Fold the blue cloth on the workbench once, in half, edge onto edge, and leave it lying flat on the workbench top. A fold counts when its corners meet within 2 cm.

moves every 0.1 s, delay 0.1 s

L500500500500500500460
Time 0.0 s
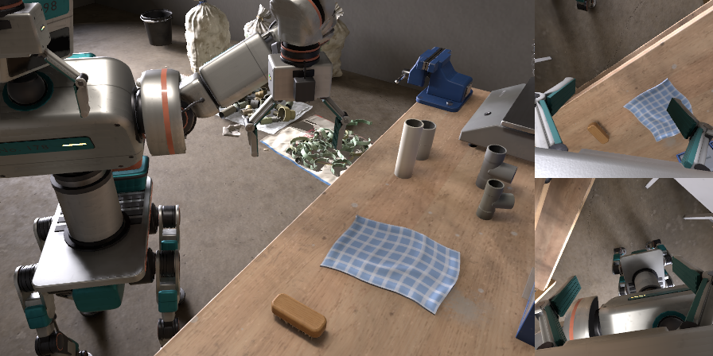C536 R398595419500600500401500485144e320562414 L508618429499600500599501516144e517586506

L502501497500505500460
L505503492500512500460
L508505484500522500460
L511508478500531500460
L514511473500538500460
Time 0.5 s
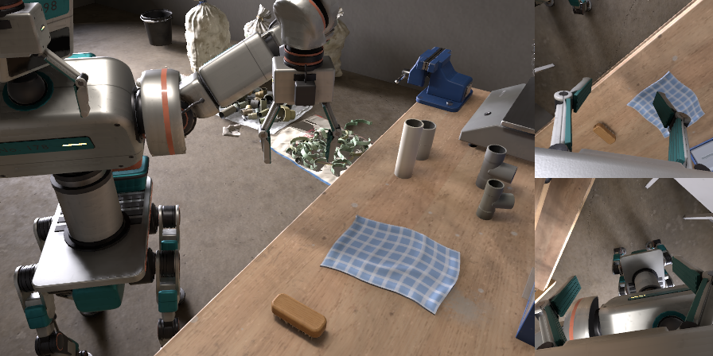C536 R398595419500600500401500485144e320562414 L510619426499600500600501501104e517585504

L515513472500541500460
L515516472500542500471
L515517472499542500500
L514519473499543500500e503503480
L514520474499543500500e504505481
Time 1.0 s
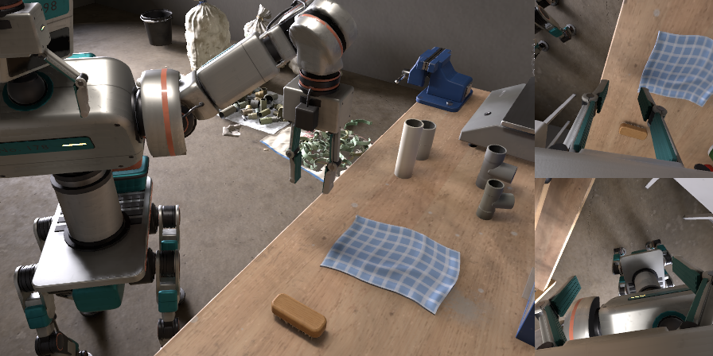C536 R398595419500600500401500485144e320562414 L516624415499600501585501447052e516582496

L513522475499543499500
L513523476499543499500
L512525477499543500500
L511526479499543500500
L511528480499542500500
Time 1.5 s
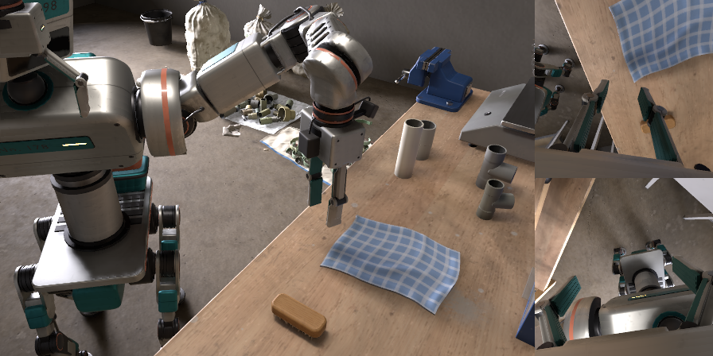C536 R398595419500600500401500485144e320562414 L521634405500600501540501408052e517583488

L509529482499542500500
L508530485499542500500e506512489
L506532488499543500500e507514491
L505530491500538499500e507514494
L503525495500531499500
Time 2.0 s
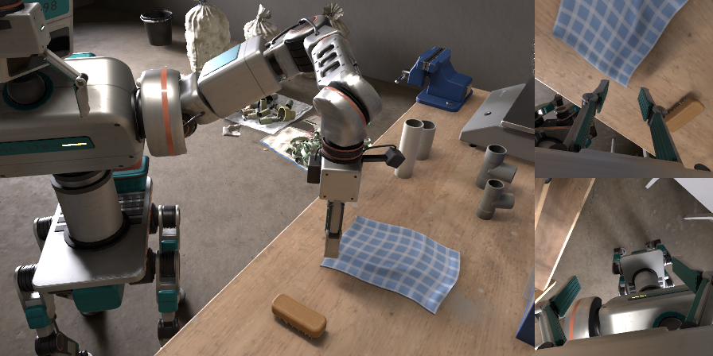C536 R398595419500600500401500485144e320562414 L524646399499600500482500402052e519587483

L501516497499521499500
L500509500
hold
L501501500500501500500
hold
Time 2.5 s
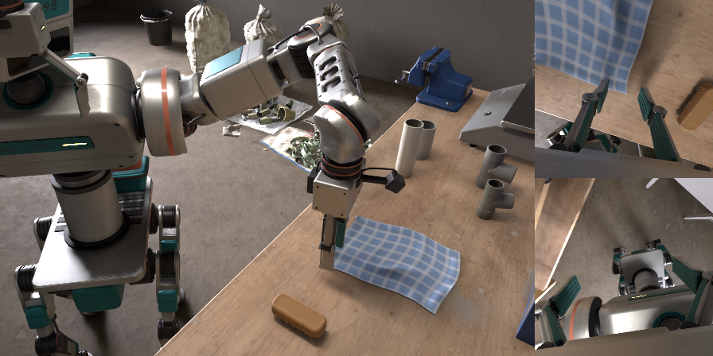C536 R398595419500600500401500485144e320562414 L525651398500600500459500409052e520590482

hold
L500501500500500500480
L500503500
L499505500
L499507500
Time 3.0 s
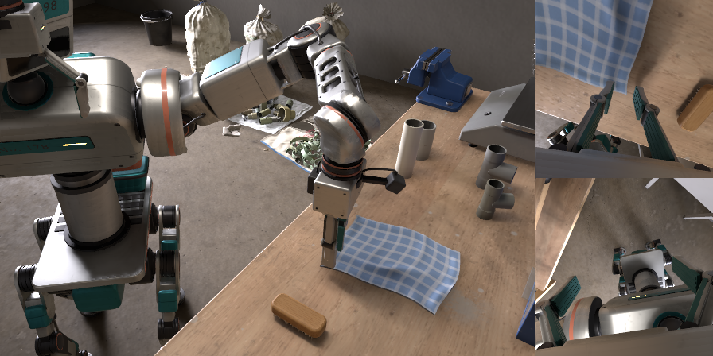C536 R398595419500600500401500485144e320562414 L525652398500600500459500409032e520590482

L499508500500499501500
L500508500
L500508500
L500508500
L499508500
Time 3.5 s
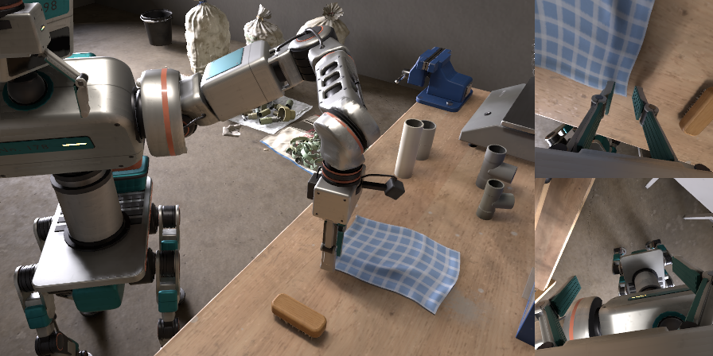C536 R398595419500600500401500485144e320562414 L525655398499600500460499408032e521592482

L500508500501499500500
L500508500
L500508500
L500507500500500500500
L500507500
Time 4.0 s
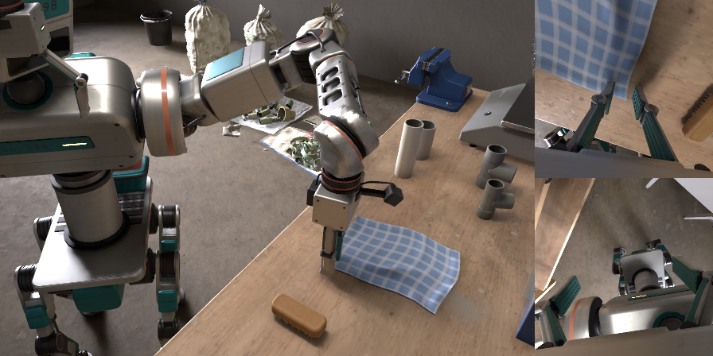C536 R398595419500600500401500485144e320562414 L525658398499600501461500408032e522593481

L500500500
hold
hold
hold
hold
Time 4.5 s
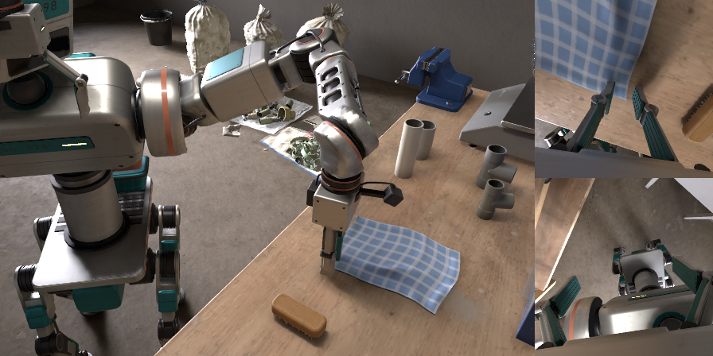C536 R398595418500600500401500485144e320562413 L525657398500600501461501408032e522592481

hold
L500502500
L500503500500500500487
L500503501
hold
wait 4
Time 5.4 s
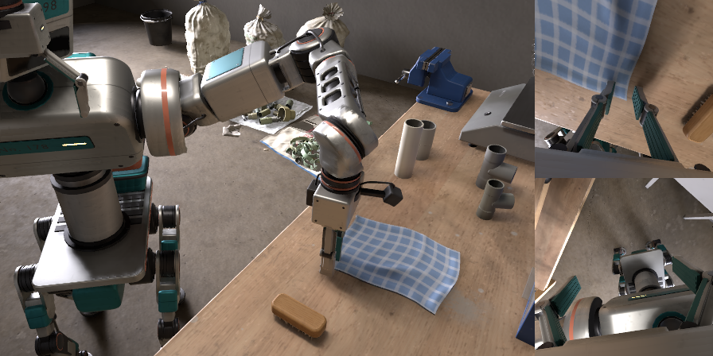C536 R398595419500600500401500485144e320562414 L525658398500600501461501408032e522593481

hold
hold
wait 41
L500502500499500500490
L501502501
L502503503500500500490
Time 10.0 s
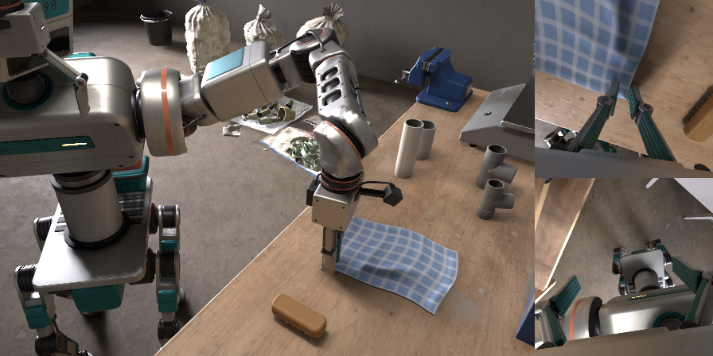C536 R398595419500600500401500485144e320562414 L524658398500600500461500408018e522593482

L503503504500500500494
L503502505
L503502505
L502502505
hold
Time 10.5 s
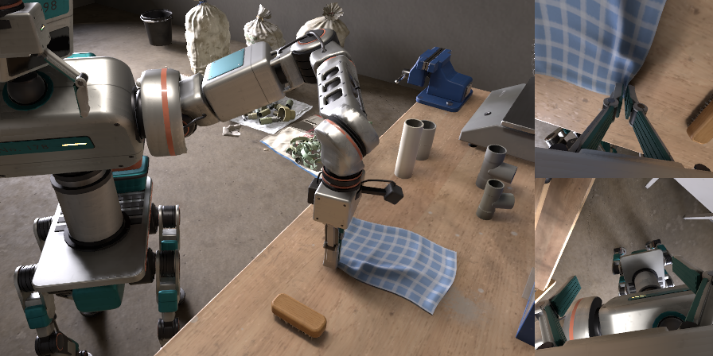C536 R398595419500600500401500485144e320562414 L525658399500600500461500408005e522594483

hold
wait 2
L502494502
L504484504
L508473509500499500500
L513468514
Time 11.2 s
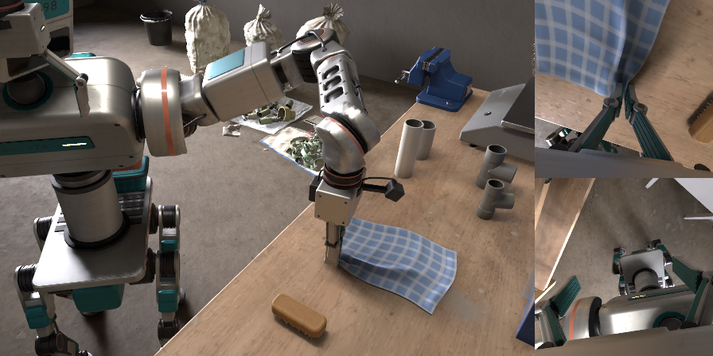C536 R398595418500600500401500485144e320562414 L526657401500600500461500408005e522593485

L519477521
L524491526
L524504526501499500500
L521510522
L513509514
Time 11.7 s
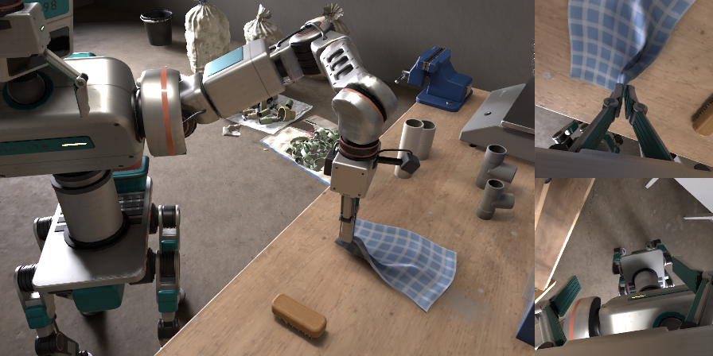C536 R398595419500600500401500485144e320562414 L533649408499600500462499408005e522593492

L506506507
hold
hold
hold
hold
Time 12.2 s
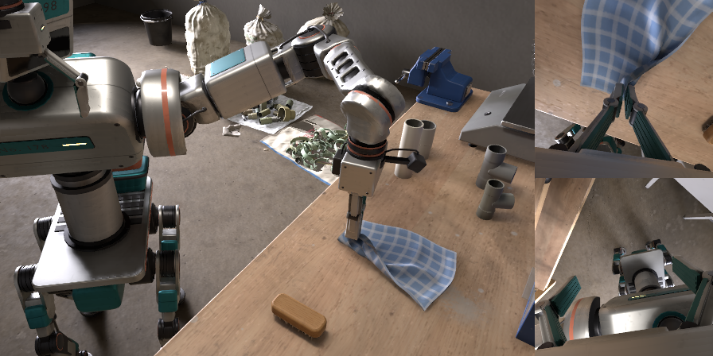C536 R398595419500600500401500485144e320562414 L536651412499600500462500407005e523595495

L500500500
hold
L502501502e502506503
L505504506500500499500
L506508507
L506511505
L504510502500501500521
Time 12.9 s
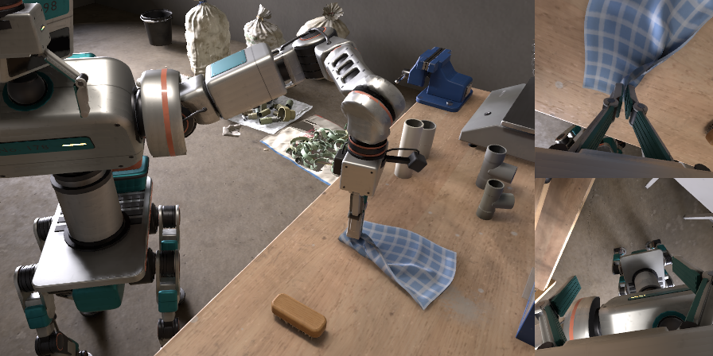C536 R398595419500600500401500485144e320562414 L538652413500600500462500407005e524597496

L503507501
L502502502
L501498502
L501490500
L503481496
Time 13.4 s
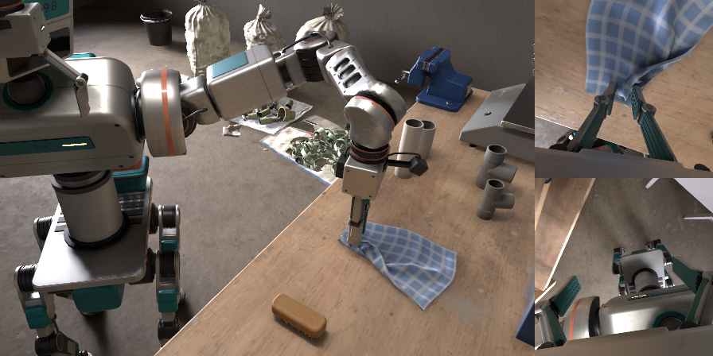C536 R398595419500600500401500485144e320562414 L539655414500600500461500408026e524599497

L508474487500504500510
L515470475500511500500
L522474462500520500500
L527482452500526500500
L529492447500530500500
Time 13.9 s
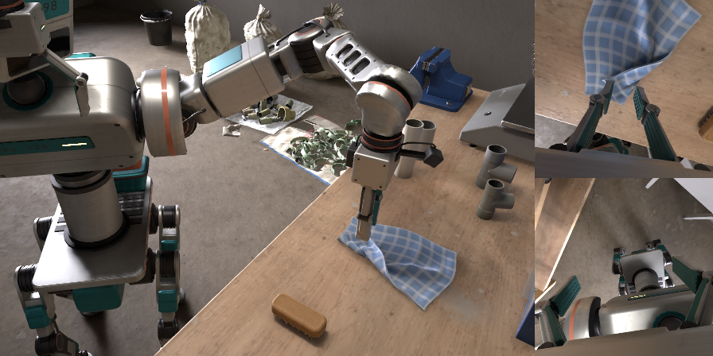C536 R398595419500600500401500485144e320562414 L543645408500600501453501412036e521590489

L531500445499532499500
L531507446499532499500
L531513447499532499500
L528516453499529500500
L523517462499524500500
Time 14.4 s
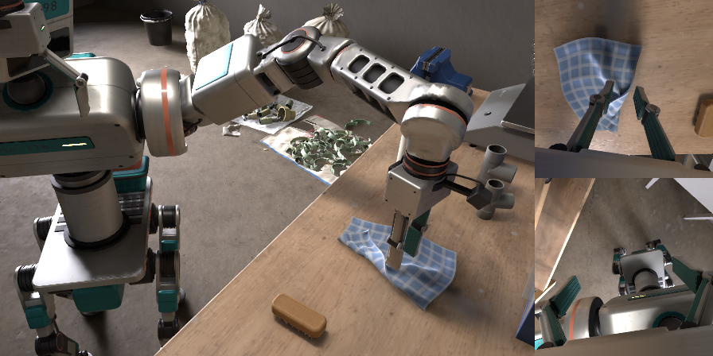C536 R398595419500600500401500485144e320562414 L555644387500600501421501439036e513587459

L516514473499517499500
L509508485499510499500
hold
L502501498
hold
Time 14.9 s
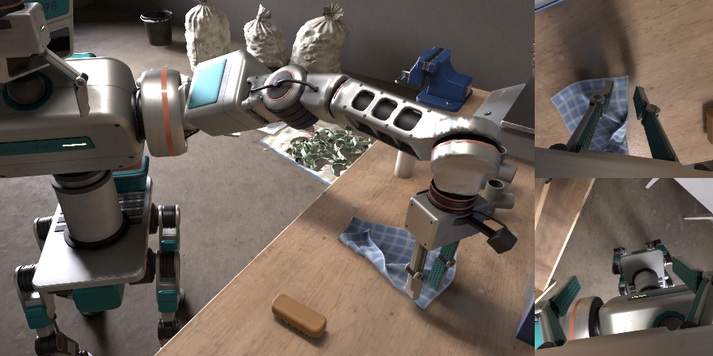C536 R398595419500600500401500485144e320562414 L561649377500600500409500459036e508597441

hold
L501514500500496500496
L500526500500492500500
L500529500500492500500
L500522499
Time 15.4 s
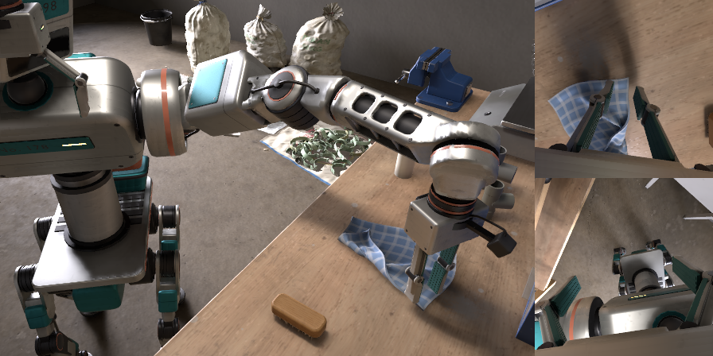C536 R398595419500600500401500485144e320562414 L561653377500600500410501456032e509597442

L500510499499498500500
hold
hold
hold
hold
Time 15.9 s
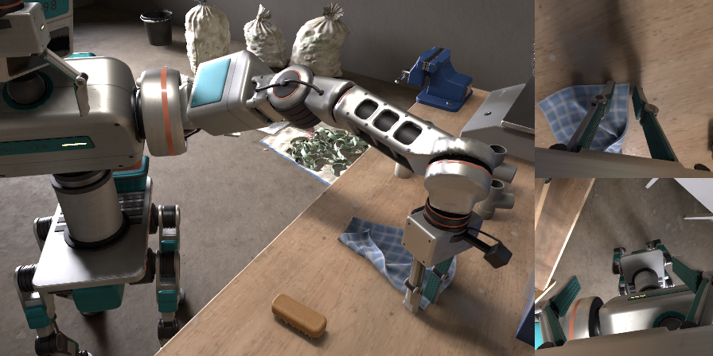C536 R398595419500600500401500485144e320562414 L561657376501600500412500452032e510598444

L501503500500500501487
hold
L501504500
hold
hold
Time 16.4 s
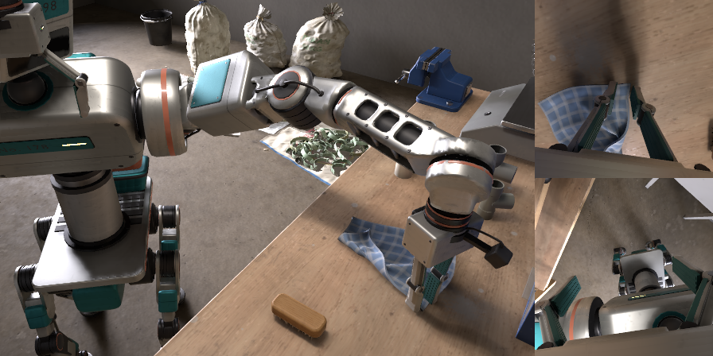C536 R398595419500600500401500485144e320562413 L561658376500600500412500452019e510598443

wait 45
L501503500500500500490
L502503501
L504504502500500500490
L506504503
L507504504
L506504503
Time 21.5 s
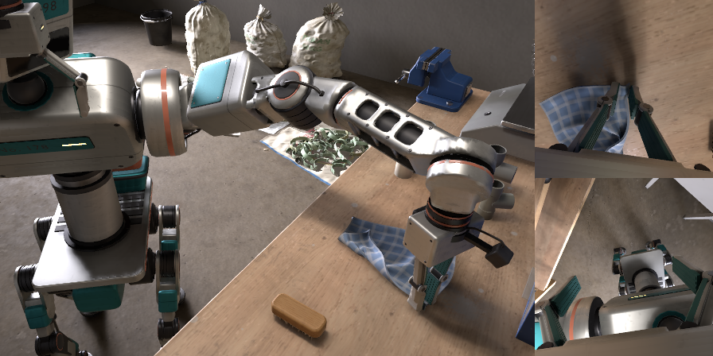C536 R398595419500600500401500485144e320562414 L562658377500600499412500452018e511598444

L505504503
L502503501501500500495
hold
hold
hold
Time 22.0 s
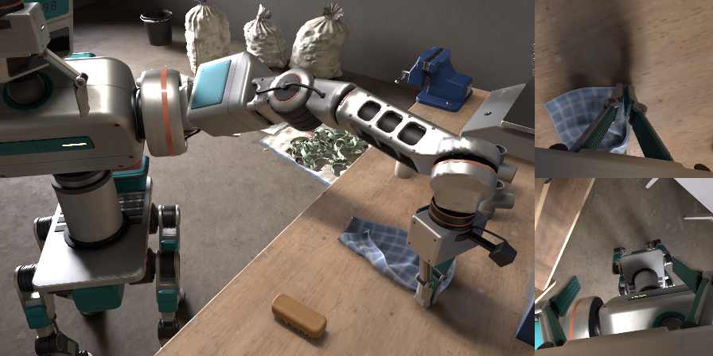C536 R398595419500600500401500485144e320562414 L563658377500600500412500452003e511599443

hold
hold
L501494506500497500500
L502486512500494500500
L506476522500489501500
L509470530500486501500e507486526
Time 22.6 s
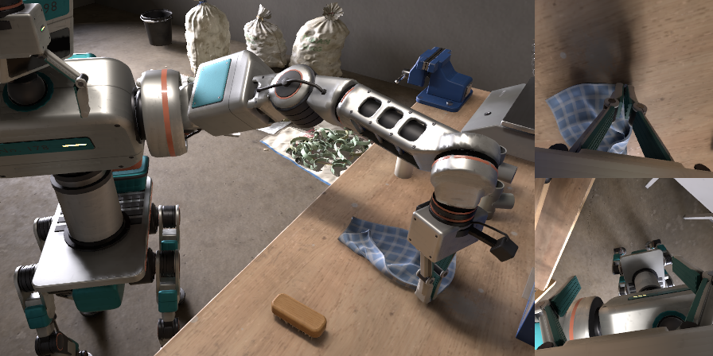C536 R398595418500600500401500485144e320562414 L564656379501600500414501449003e511598445

L514474538500484501500
L519481542500483500500
L524490544501483500500
L526497543501483500500
L523503535501486501500
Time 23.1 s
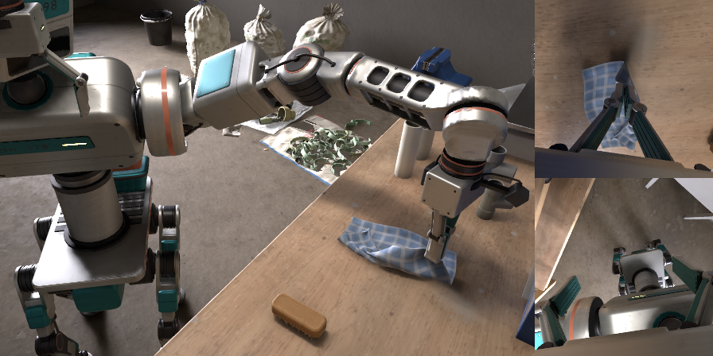C536 R398595419500600500401500485144e320562414 L571647395500600499427500431003e515593457

L519507526501489501500
L512506514
L506504506
L502502502500499499500
L501501500500499499500
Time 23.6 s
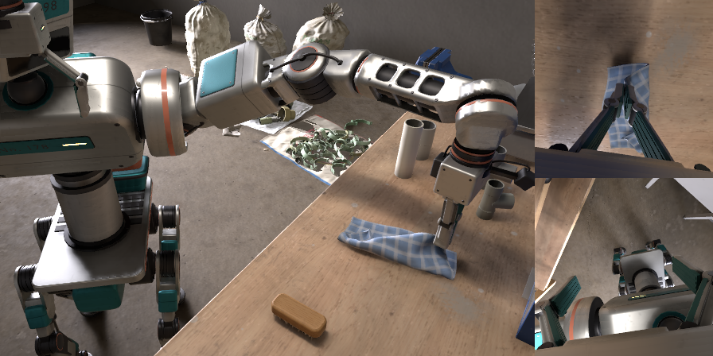C536 R398595419500600500401500485144e320562414 L577649403499600500436499423003e518594462

L500500500
hold
hold
hold
L503508499
L505515497
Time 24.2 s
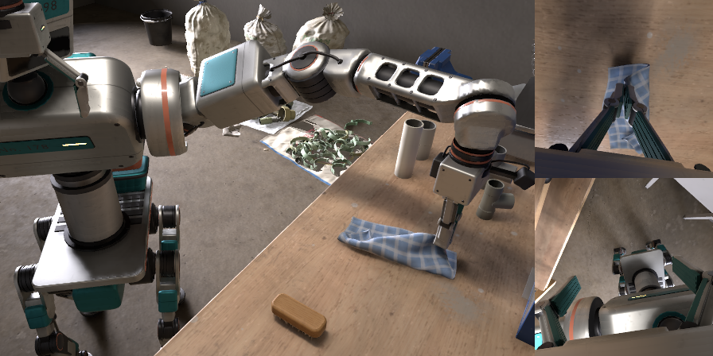C536 R398595419500600500401500485144e320562414 L577649403500600500437500423003e518594463

L507520496
L507519496500500500521
L505512498
L503505500
L502500500
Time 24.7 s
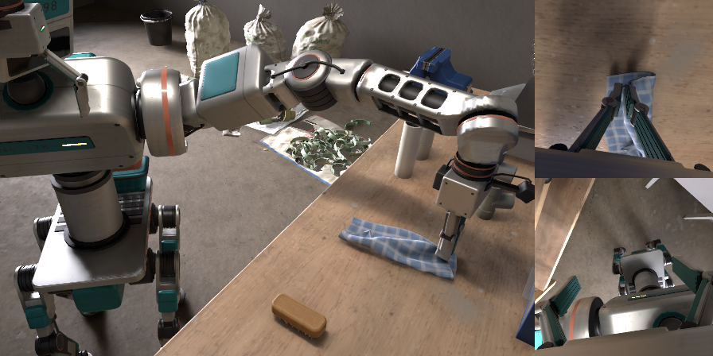C536 R398595419500600500401500485144e320562414 L579655402500600500436500423017e519597460

L501496500
L499490499
L498485497500500500482
L495487492502500498500
L492495486505500496500
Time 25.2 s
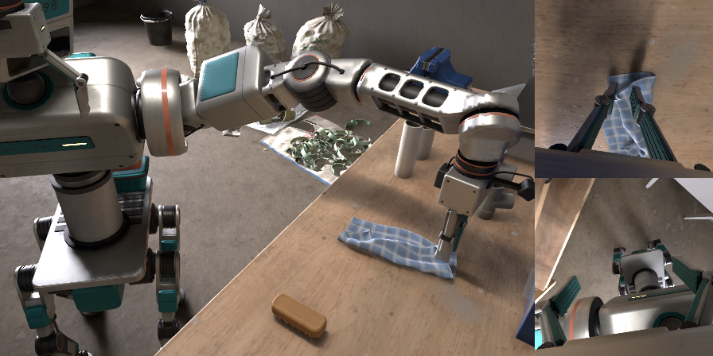C536 R398595419500600500401500485144e320562414 L579652402500600500437500423024e518597459

L492508485506500495500
L493517487505500496500
L496520493503500497500
L498516497501500499524
L502510502
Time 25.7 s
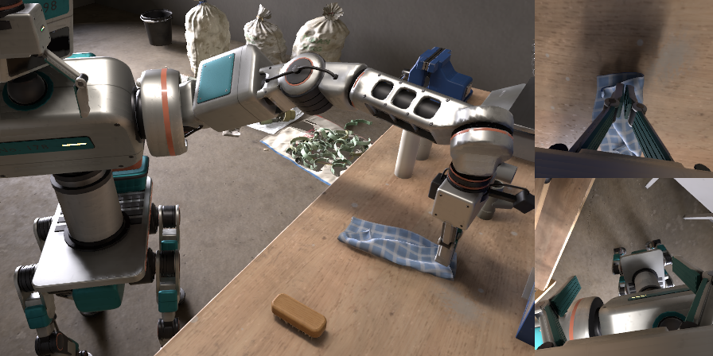C536 R398595419500600500401500485144e320562414 L576655397505600506437508423003e516596454

L504505505500500500540
L507502508
L507503509500500500508
L509503510
L509503510
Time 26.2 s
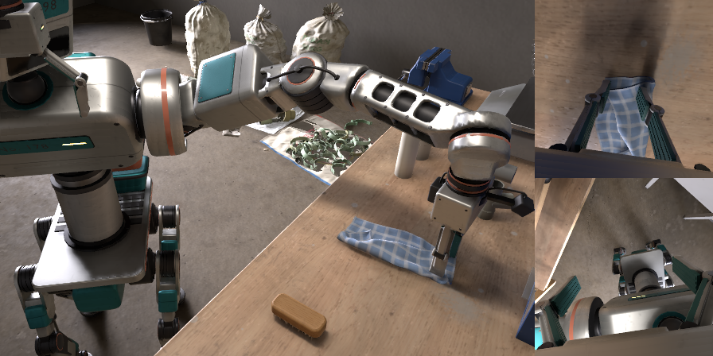C536 R398595419500600500401500485144e320562414 L578656399505600506437508423049e517597456

L508504509497500503500
L505504506495500505500
L503497504495500505500
L500485504497500503511
L493466506
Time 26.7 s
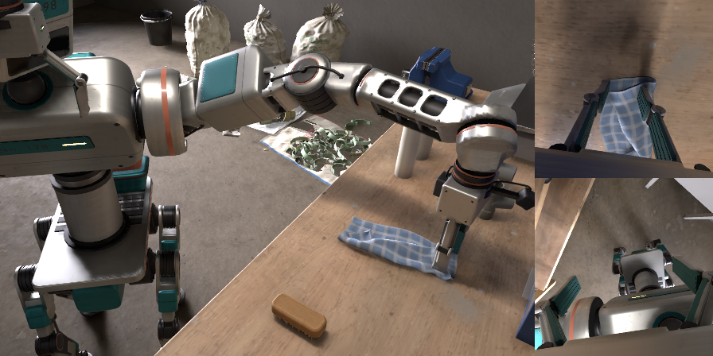C536 R398595419500600500401500485144e320562413 L580657401501600501436501423049e518598459

L485450511e495475517
L474450519e501474539
L465459526e505477556
L462475528e506483562
L462486527
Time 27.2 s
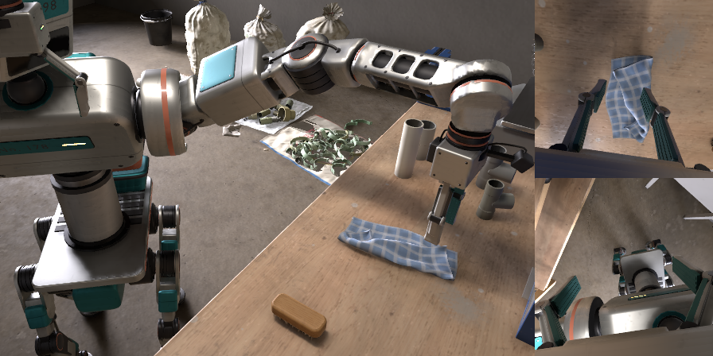C536 R398595419500600500401500485144e320562414 L573641407500600500436500423060e518590469

L470494521
hold
L493502505
hold
hold
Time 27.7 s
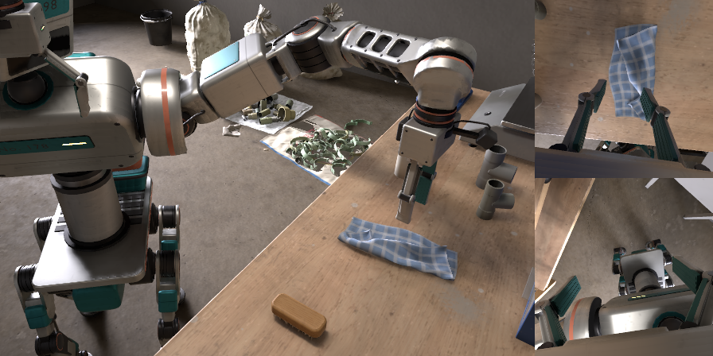C536 R398595419500600500401500485144e320562414 L563637414500600500436500423060e520588485

L499500501
hold
hold
L495505501500501500468
L490509502500505500500
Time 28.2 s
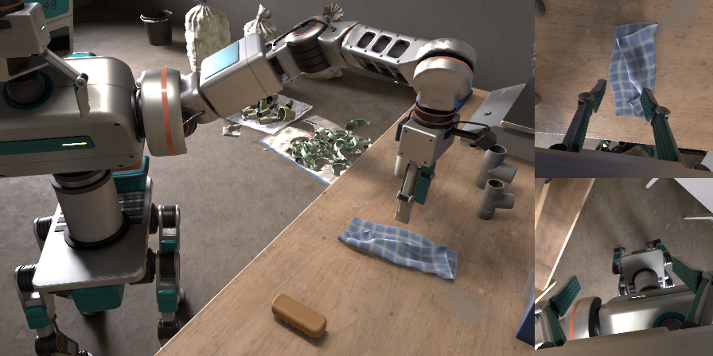C536 R398595419500600500401500485144e320562414 L562638414500600500436500423060e520588485

L482515504500514500500
L477519504500524500500
L473522505500532500500
L473525505500535500500
L477528504500537500500
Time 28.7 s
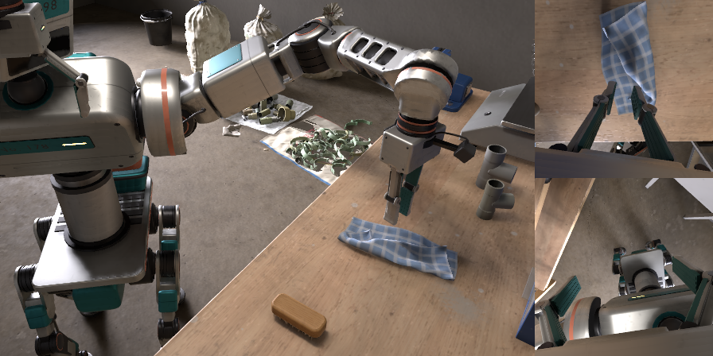C536 R398595419500600500401500485144e320562414 L556643415500600500422500438028e522591491

L482531503500535501500e508521513
L489528502500525501500
L494523501500514501500
L497515500
L499509500500502500487
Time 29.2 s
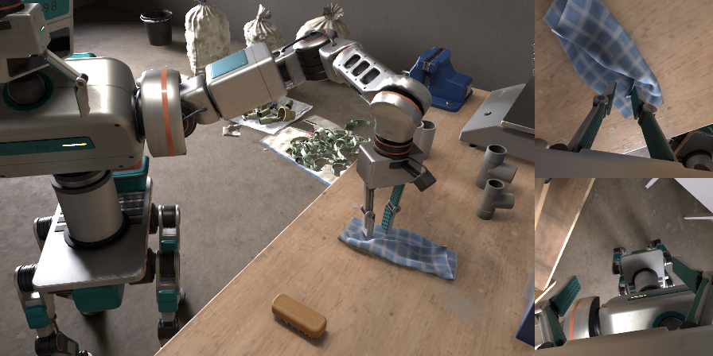C536 R398595418500600500401500485144e320562414 L549654416500600500403500475028e524599497

L499506500
L499504500500500500480
L497502499
L495500499500499500495
L493499498
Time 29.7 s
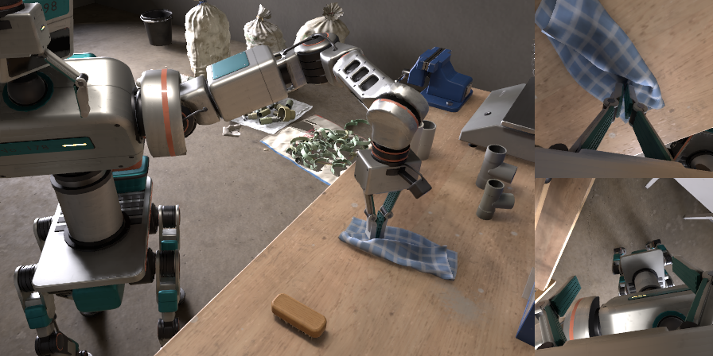C536 R398595419500600500401500485144e320562414 L548657416500600500403500477005e525600497

L492500498
L493500498
L495500499
hold
hold
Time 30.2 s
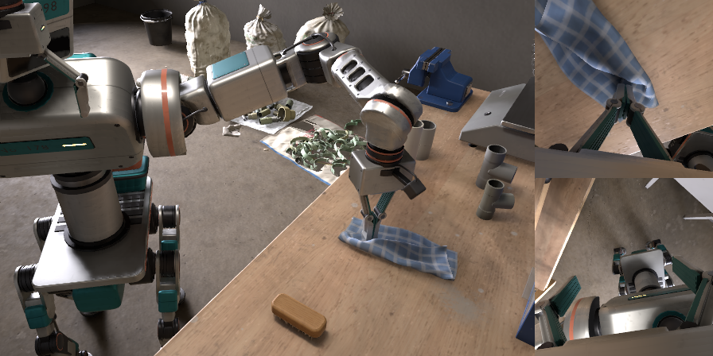C536 R398595419500600500401500485144e320562414 L546657416500600500403500476000e525600497

hold
L500497500500500500540
L502494501500500500540
L505492503500500500540
L508492505500500500539
L508495505
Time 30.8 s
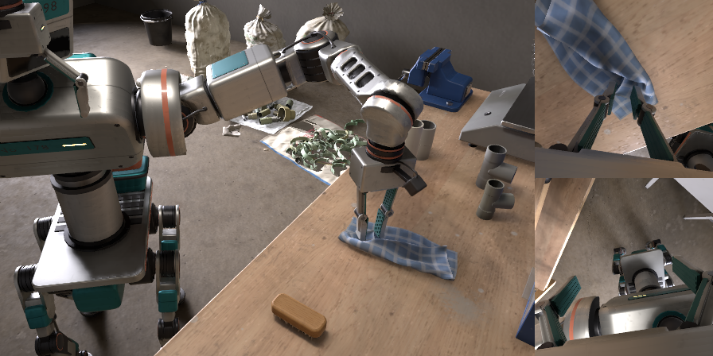C536 R398595419500600500401500485144e320562414 L546655416500600500403500476039e525599497

hold
L502499501
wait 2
L500504499500501500492
L500508498
L500510498
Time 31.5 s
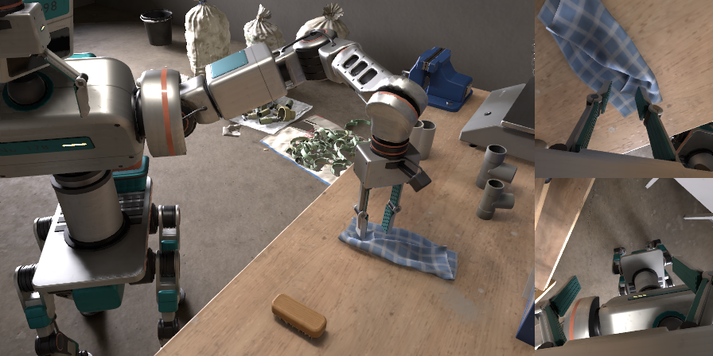C536 R398595419500600500401500485144e320562414 L548654417500600500403500476042e524598498

L501508499
L500505500
L500502500500500500486
L499501500
L499501499500500500490
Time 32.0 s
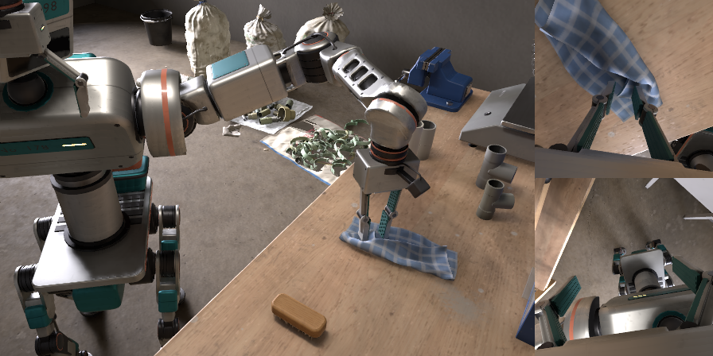C536 R398595419500600500401500485144e320562414 L548657417500600500403500477021e525600498

L496501499500500500490
L494500499500500500494
L492500498500500500495
L492500498
L492500498
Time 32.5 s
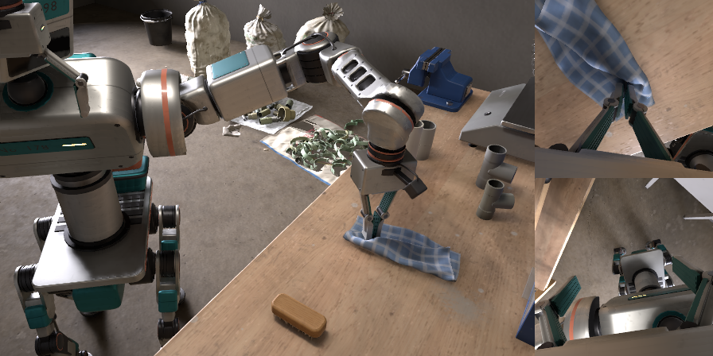C536 R398595419500600500401500485144e320562414 L546657416500600500403500477004e525600498

L493500498
L495500499
hold
hold
hold
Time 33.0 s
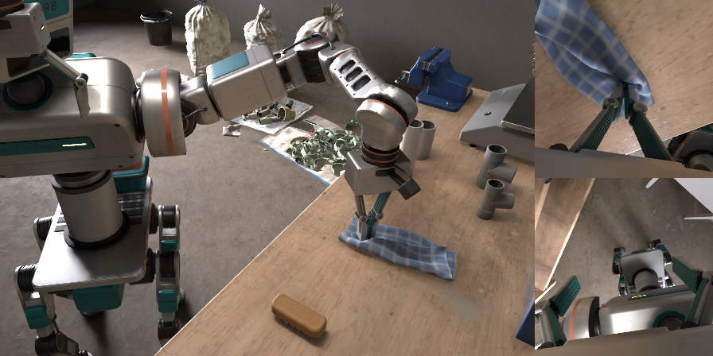C536 R398595419500600500401500485144e320562414 L544657416500600500403500477004e525600498

L500498501500496500500
L499495502500490500500e501502501
L499492504500483500500
L498490505500478500500
L498490507500475500500
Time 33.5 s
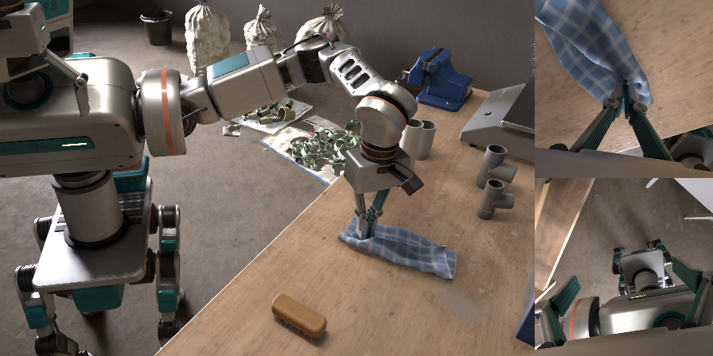C536 R398595419500600500401500485144e320562414 L543655416500600500406500466004e525600498

L498491508501474500500
L498492510501474500500
L497493511500474500500
L496496512500474500500
L496498513500474500500e502510511
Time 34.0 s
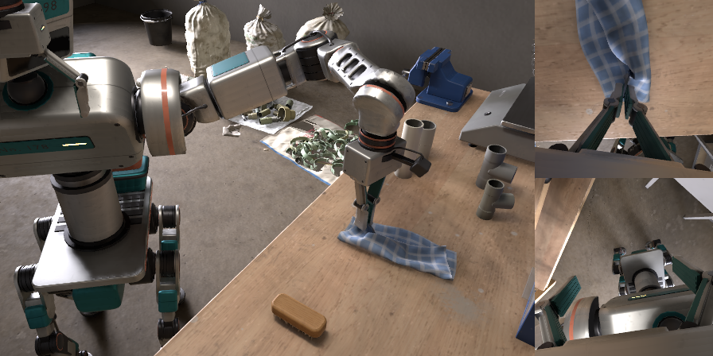C536 R398595419500600500401500485144e320562414 L542652420500600500424500435004e525600501

L496502512501474500500
L496504511501474500500
L497506509501476500500
L498506508500480500500
L499505505500487500500
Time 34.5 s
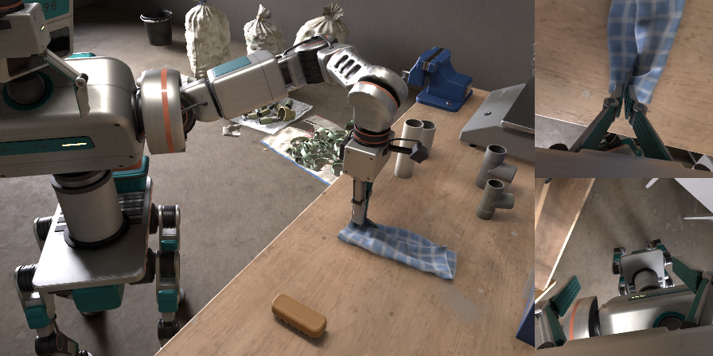C536 R398595419500600500401500485144e320562414 L541653424500600500452500413004e525604505

L499503503500493500500
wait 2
L500500500
hold
L500501500500501500500
L499502501500503500500
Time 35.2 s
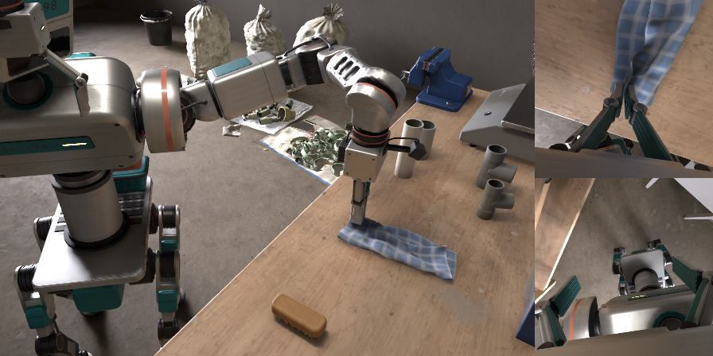C536 R398595419500600500401500485144e320562414 L541654425500600500459500409004e526606506

L498503501500505500500
L497505502499506500500
L497504502499505500520
L498503502
L499500502
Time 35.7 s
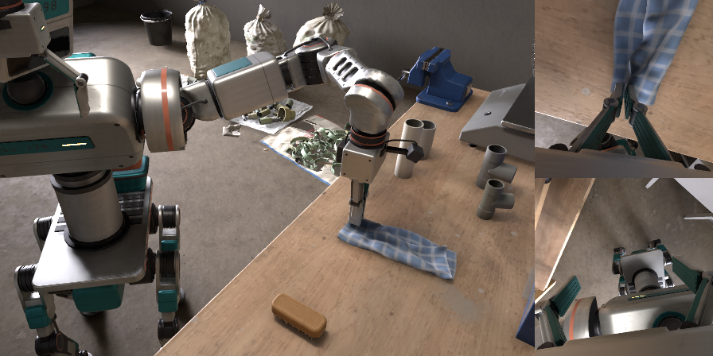C536 R398595419500600500401500485144e320562414 L540655426500600500454500411004e526606508

L500497501
L500491500
L499484498
L497484493502500499482
L494489485504500497500
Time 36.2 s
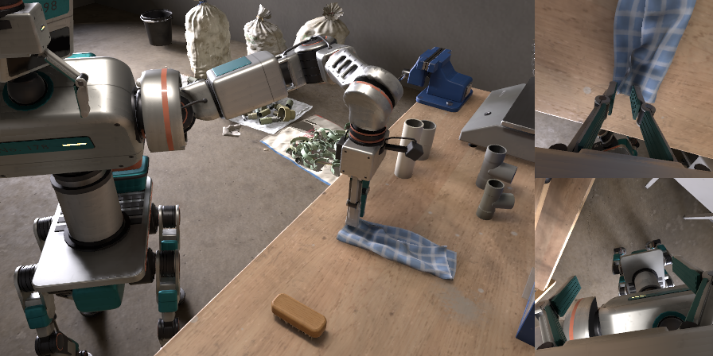C536 R398595419500600500401500485144e320562414 L540653426500600500453500412024e525605508

L491501480506500497500e500488471
L491513481506500497500e502495473
L494519486505500498500e503503481
L497518493e503506491
L499513498500500499522
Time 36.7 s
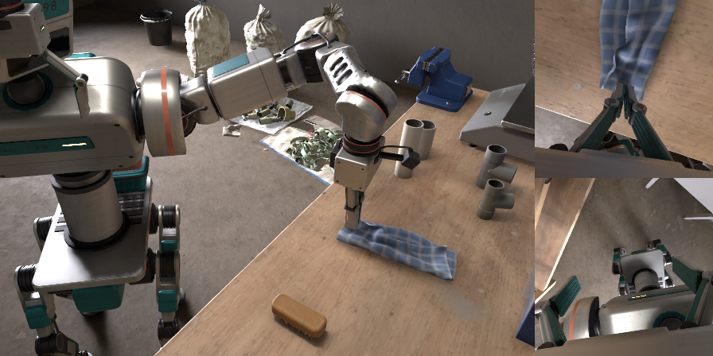C536 R398595418500600500401500485144e320562414 L537654420504600507453508412003e525601498

L502508503
L504504506499500500537
L505501509
L505503509501500500505
L505503510501500500500
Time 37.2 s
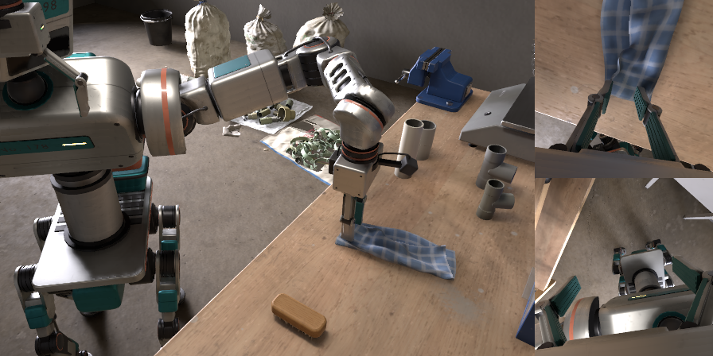C536 R398595419500600500401500485144e320562414 L538656421504600507453508412040e526603499

L505503510499500501500
L504504508495500503500
L503502505493500504500
L503494502
L509483498498499501503
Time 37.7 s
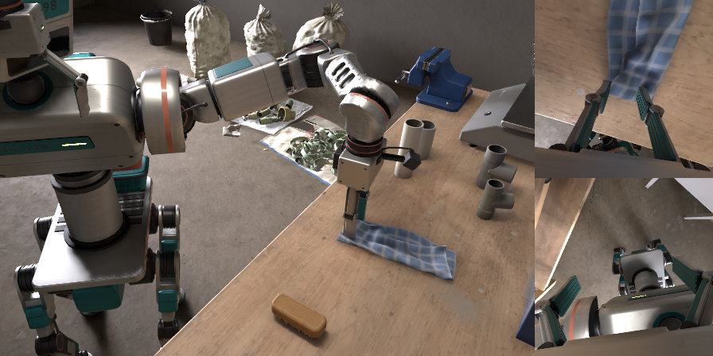C536 R398595419500600500401500485144e320562413 L539657424501600502453502412045e526607505

L520471492500497500500
L532467486500494500500
L543472480500492500500
L550482476500490500500
L554491474500489500500
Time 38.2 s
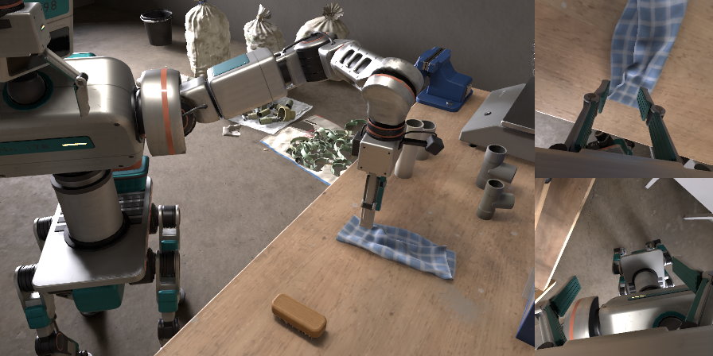C536 R398595419500600500401500485144e320562414 L548647421500600500458500409048e525600500

L556498474499489499500
L557505474499489499500
L553510476499490499500
L544513480499491499500
L532511486499493498500
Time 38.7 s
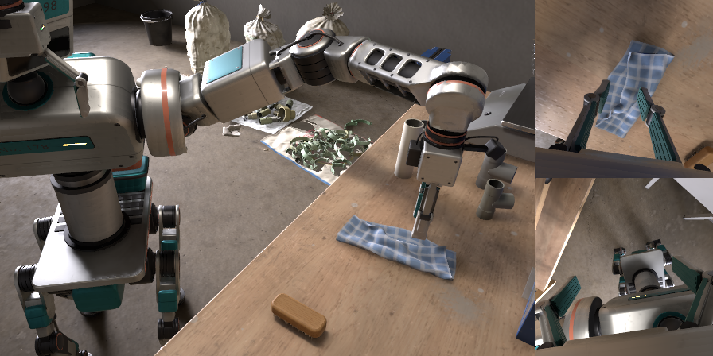C536 R398595419500600500401500485144e320562414 L570646411499600501472500404048e521593478

L518507493
hold
hold
hold
L501501500500500500500
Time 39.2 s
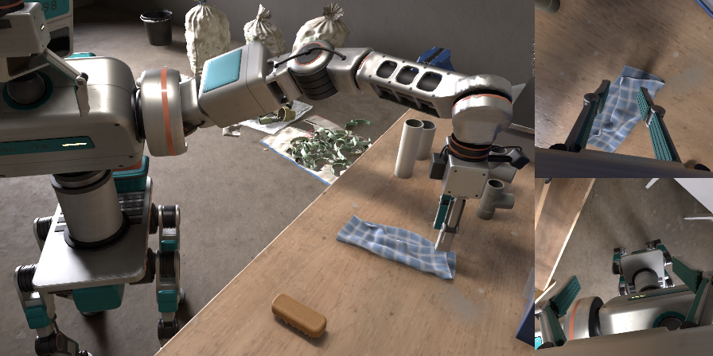C536 R398595419500600500401500485144e320562414 L577649407500600500478500402048e520595468

L501500500
hold
hold
L500506500500500500480
L501512500
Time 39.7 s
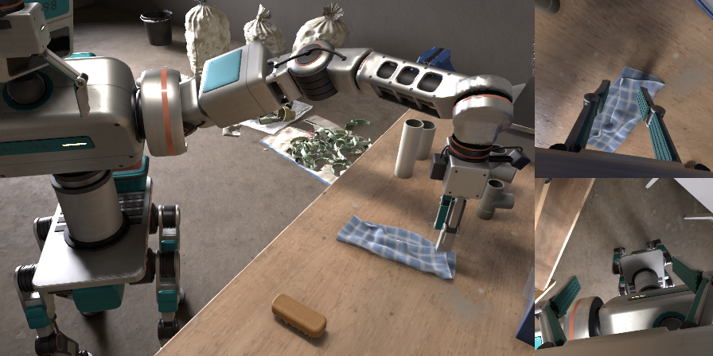C536 R398595419500600500401500485144e320562414 L578649407500600500478500402048e520595468

L501516500
L501517500
L500515500e506509504
L500512500
L501509500
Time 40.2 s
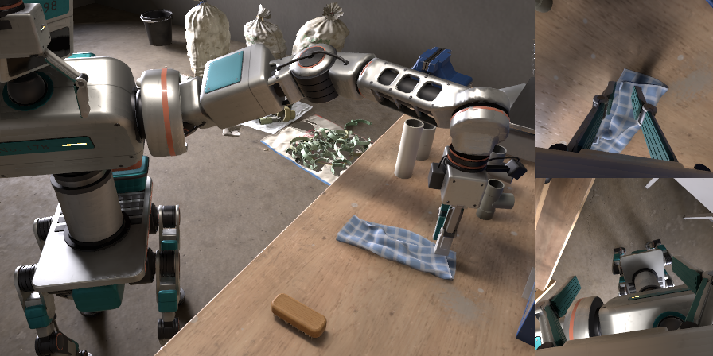C536 R398595419500600500401500485144e320562414 L578654407500600500478500402028e522598469

L501507500
L500504500
L499502500500500500487
hold
L500501499500500501479
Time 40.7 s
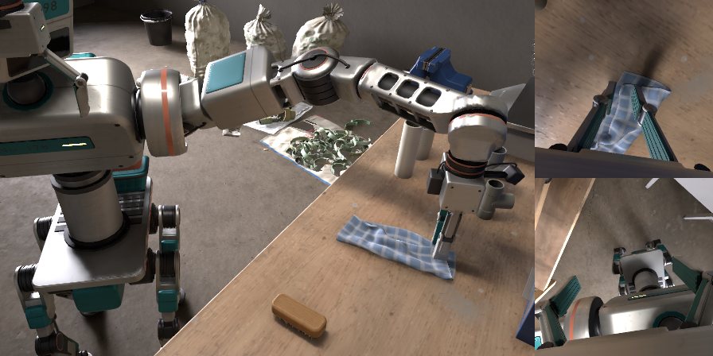C536 R398595419500600500401500485144e320562414 L578657407500600500478500402028e522599470

L499501497
L499500494
L498500492500500500495
L498500492
L499501493
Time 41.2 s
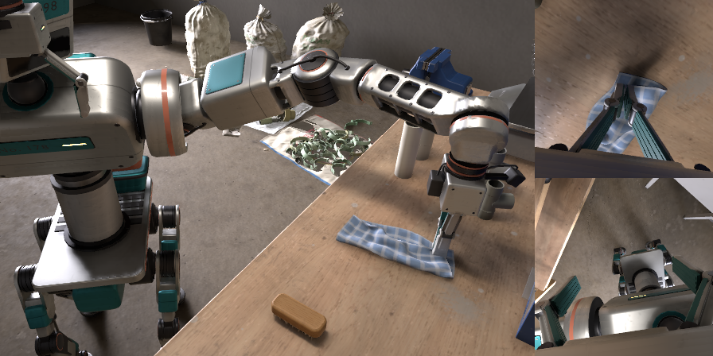C536 R398595419500600500401500485144e320562414 L578657406500600500478500402002e522599468

L499501495
hold
hold
hold
L500500500
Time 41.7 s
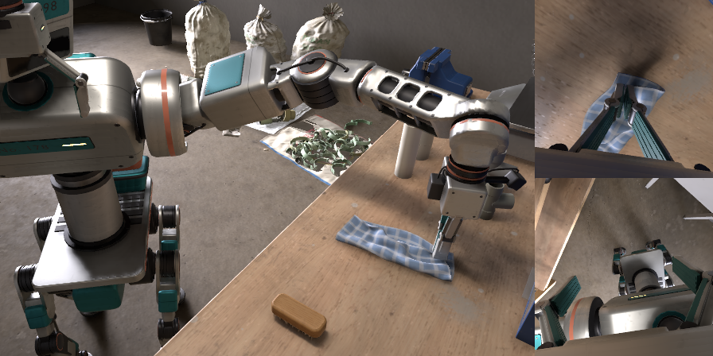C536 R398595419500600500401500485144e320562414 L577657404500600500478500402002e521599467

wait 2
L501495500500505500500
L503490500500510500500
L507485499500516500500
L510484498500520500500
L511492498501521499500
L511500498501520499500
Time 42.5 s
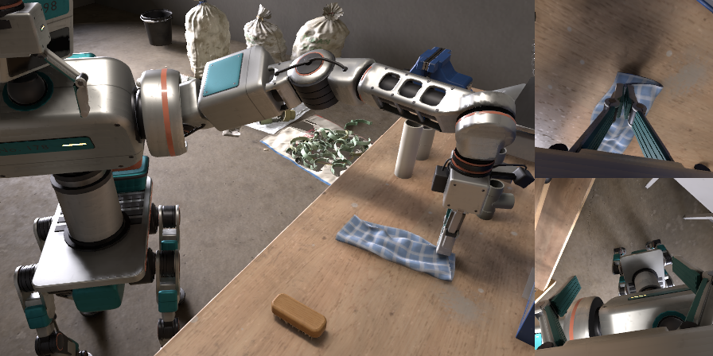C536 R398595419500600500401500485144e320562414 L579653404499600500464499407002e520598463

L508504499501514499500
hold
hold
hold
hold
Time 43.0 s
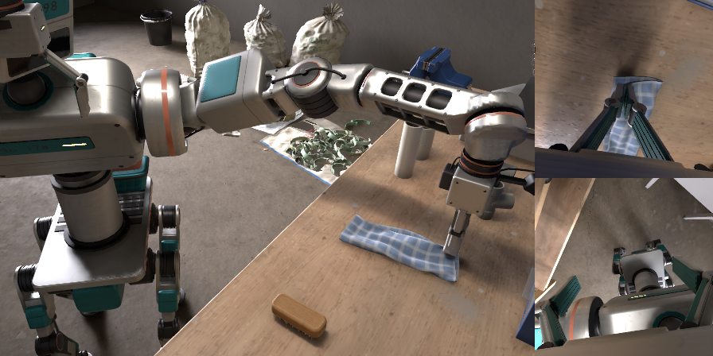C536 R398595419500600500401500485144e320562414 L582653403500600501448501415002e519600458

hold
L501503500499500501500
L501506499
L502508499
L502508498500500500522
L502505499500500500500
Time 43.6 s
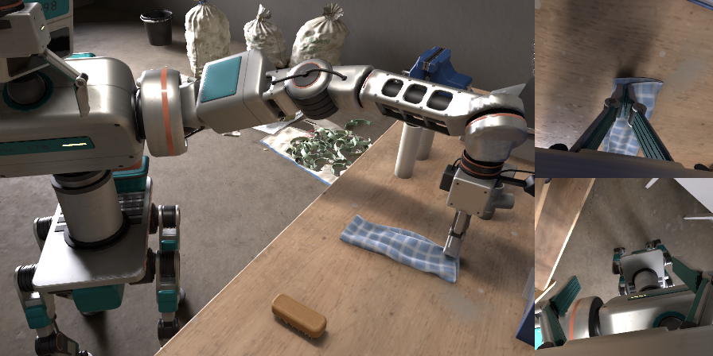C536 R398595419500600500401500485144e320562414 L582655403500600500448500415002e519601457

L502502500
L502498501
L501495501
L500488499
L497483497500500500482
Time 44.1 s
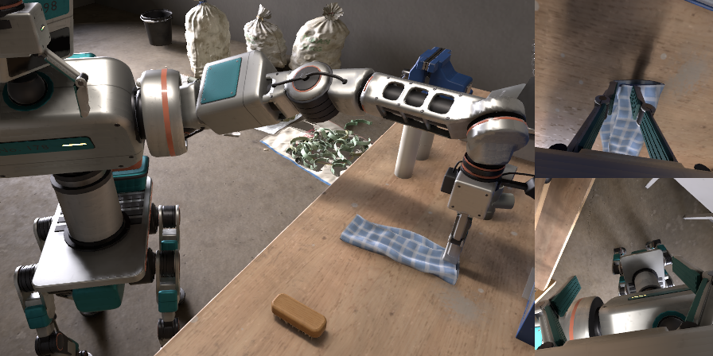C536 R398595419500600500401500485144e320562414 L583655403500600500448500415024e519602456

L493486490503500498500
L489495484505501497500
L489507483506500496500
L491516485506500497500
L495518492
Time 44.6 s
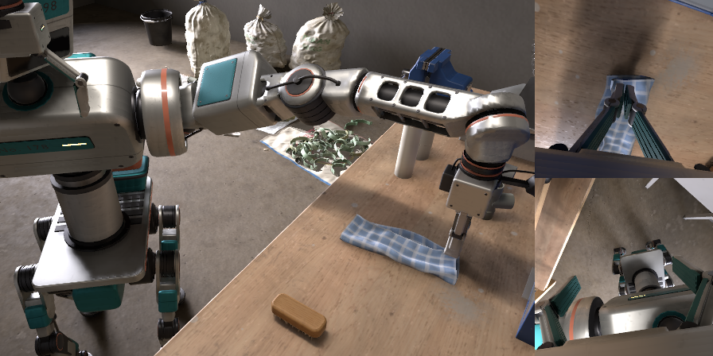C536 R398595419500600500401500485144e320562414 L580652399502600504448504415003e516600451

L497515496502500499521
L501510501
L503505505500500500535
L505502508
L505501509500500500526
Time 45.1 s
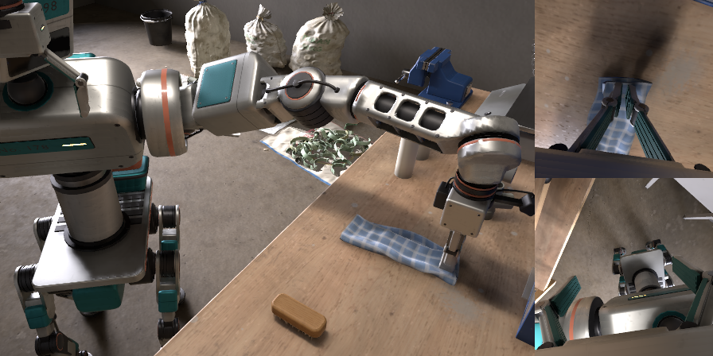C536 R398595419500600500401500485144e320562414 L579657398504600507448508415017e516601450

L506503509
L507503509499500500500
L506504508496500502500
L504504506493500505500
L502498505
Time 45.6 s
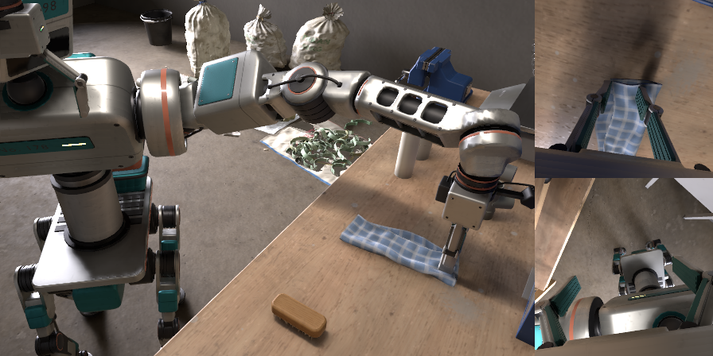C536 R398595419500600500401500485144e320562413 L581656400504600505448506415043e517601454

L500488505496500503540
L496471507499500501540
L491455510500500500540
L485447514500500500540e495474518
L482446519500500500527
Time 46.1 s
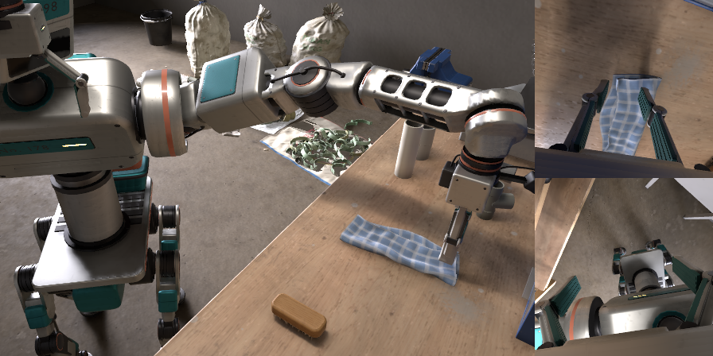C536 R398595419500600500401500485144e320562414 L581650403500600499448499415063e518598458

L479450523
L477452526
L476459525
L479467522
L486481515
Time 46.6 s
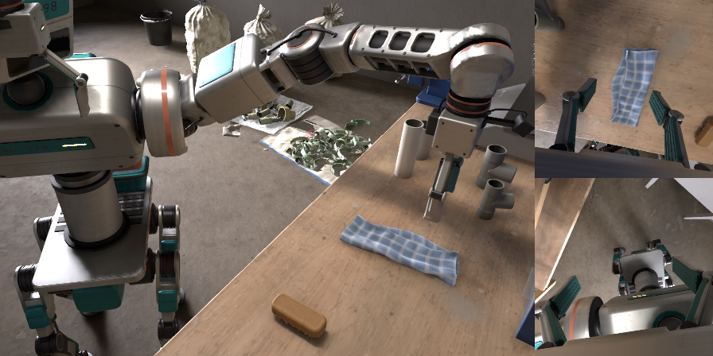C536 R398595419500600500401500485144e320562414 L572629411500600499448499415090e516586471

L493491508
hold
hold
hold
hold
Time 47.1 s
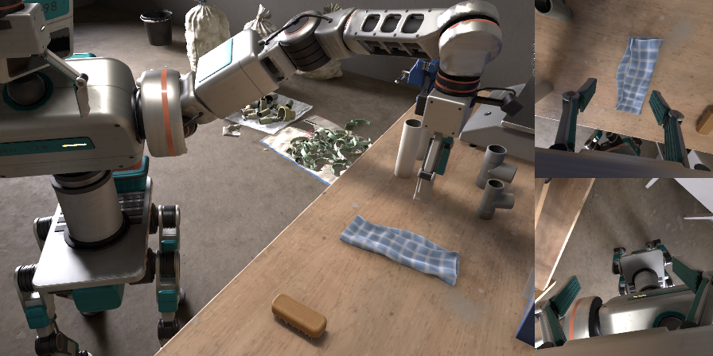C536 R398595419500600500401500485144e320562414 L569624415500600499448499415090e515583476

L500500500
hold
hold
hold
hold
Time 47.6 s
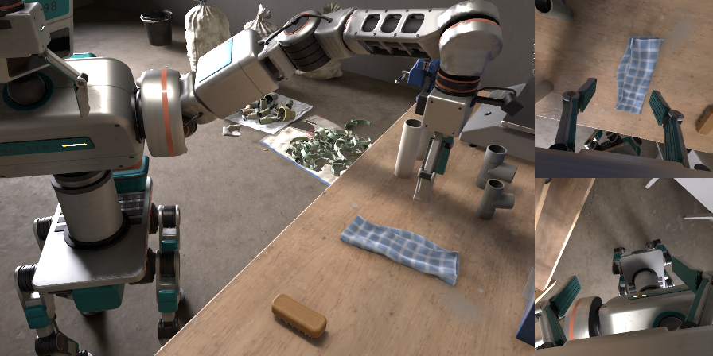C536 R398595419500600500401500485144e320562414 L569624415499600499448499415090e515583476

hold
hold
hold
hold
hold
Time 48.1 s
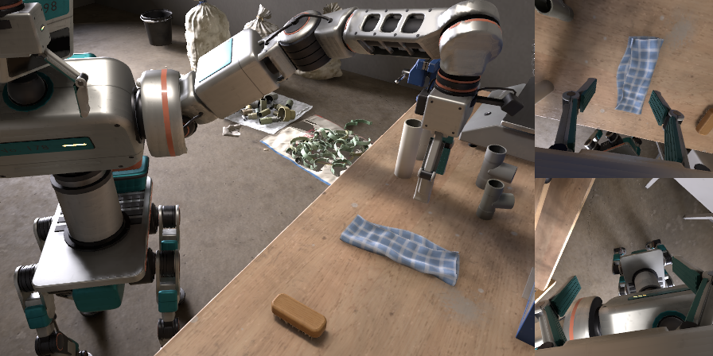C536 R398595419500600500401500485144e320562414 L569624415499600499448499415090e515583476

done
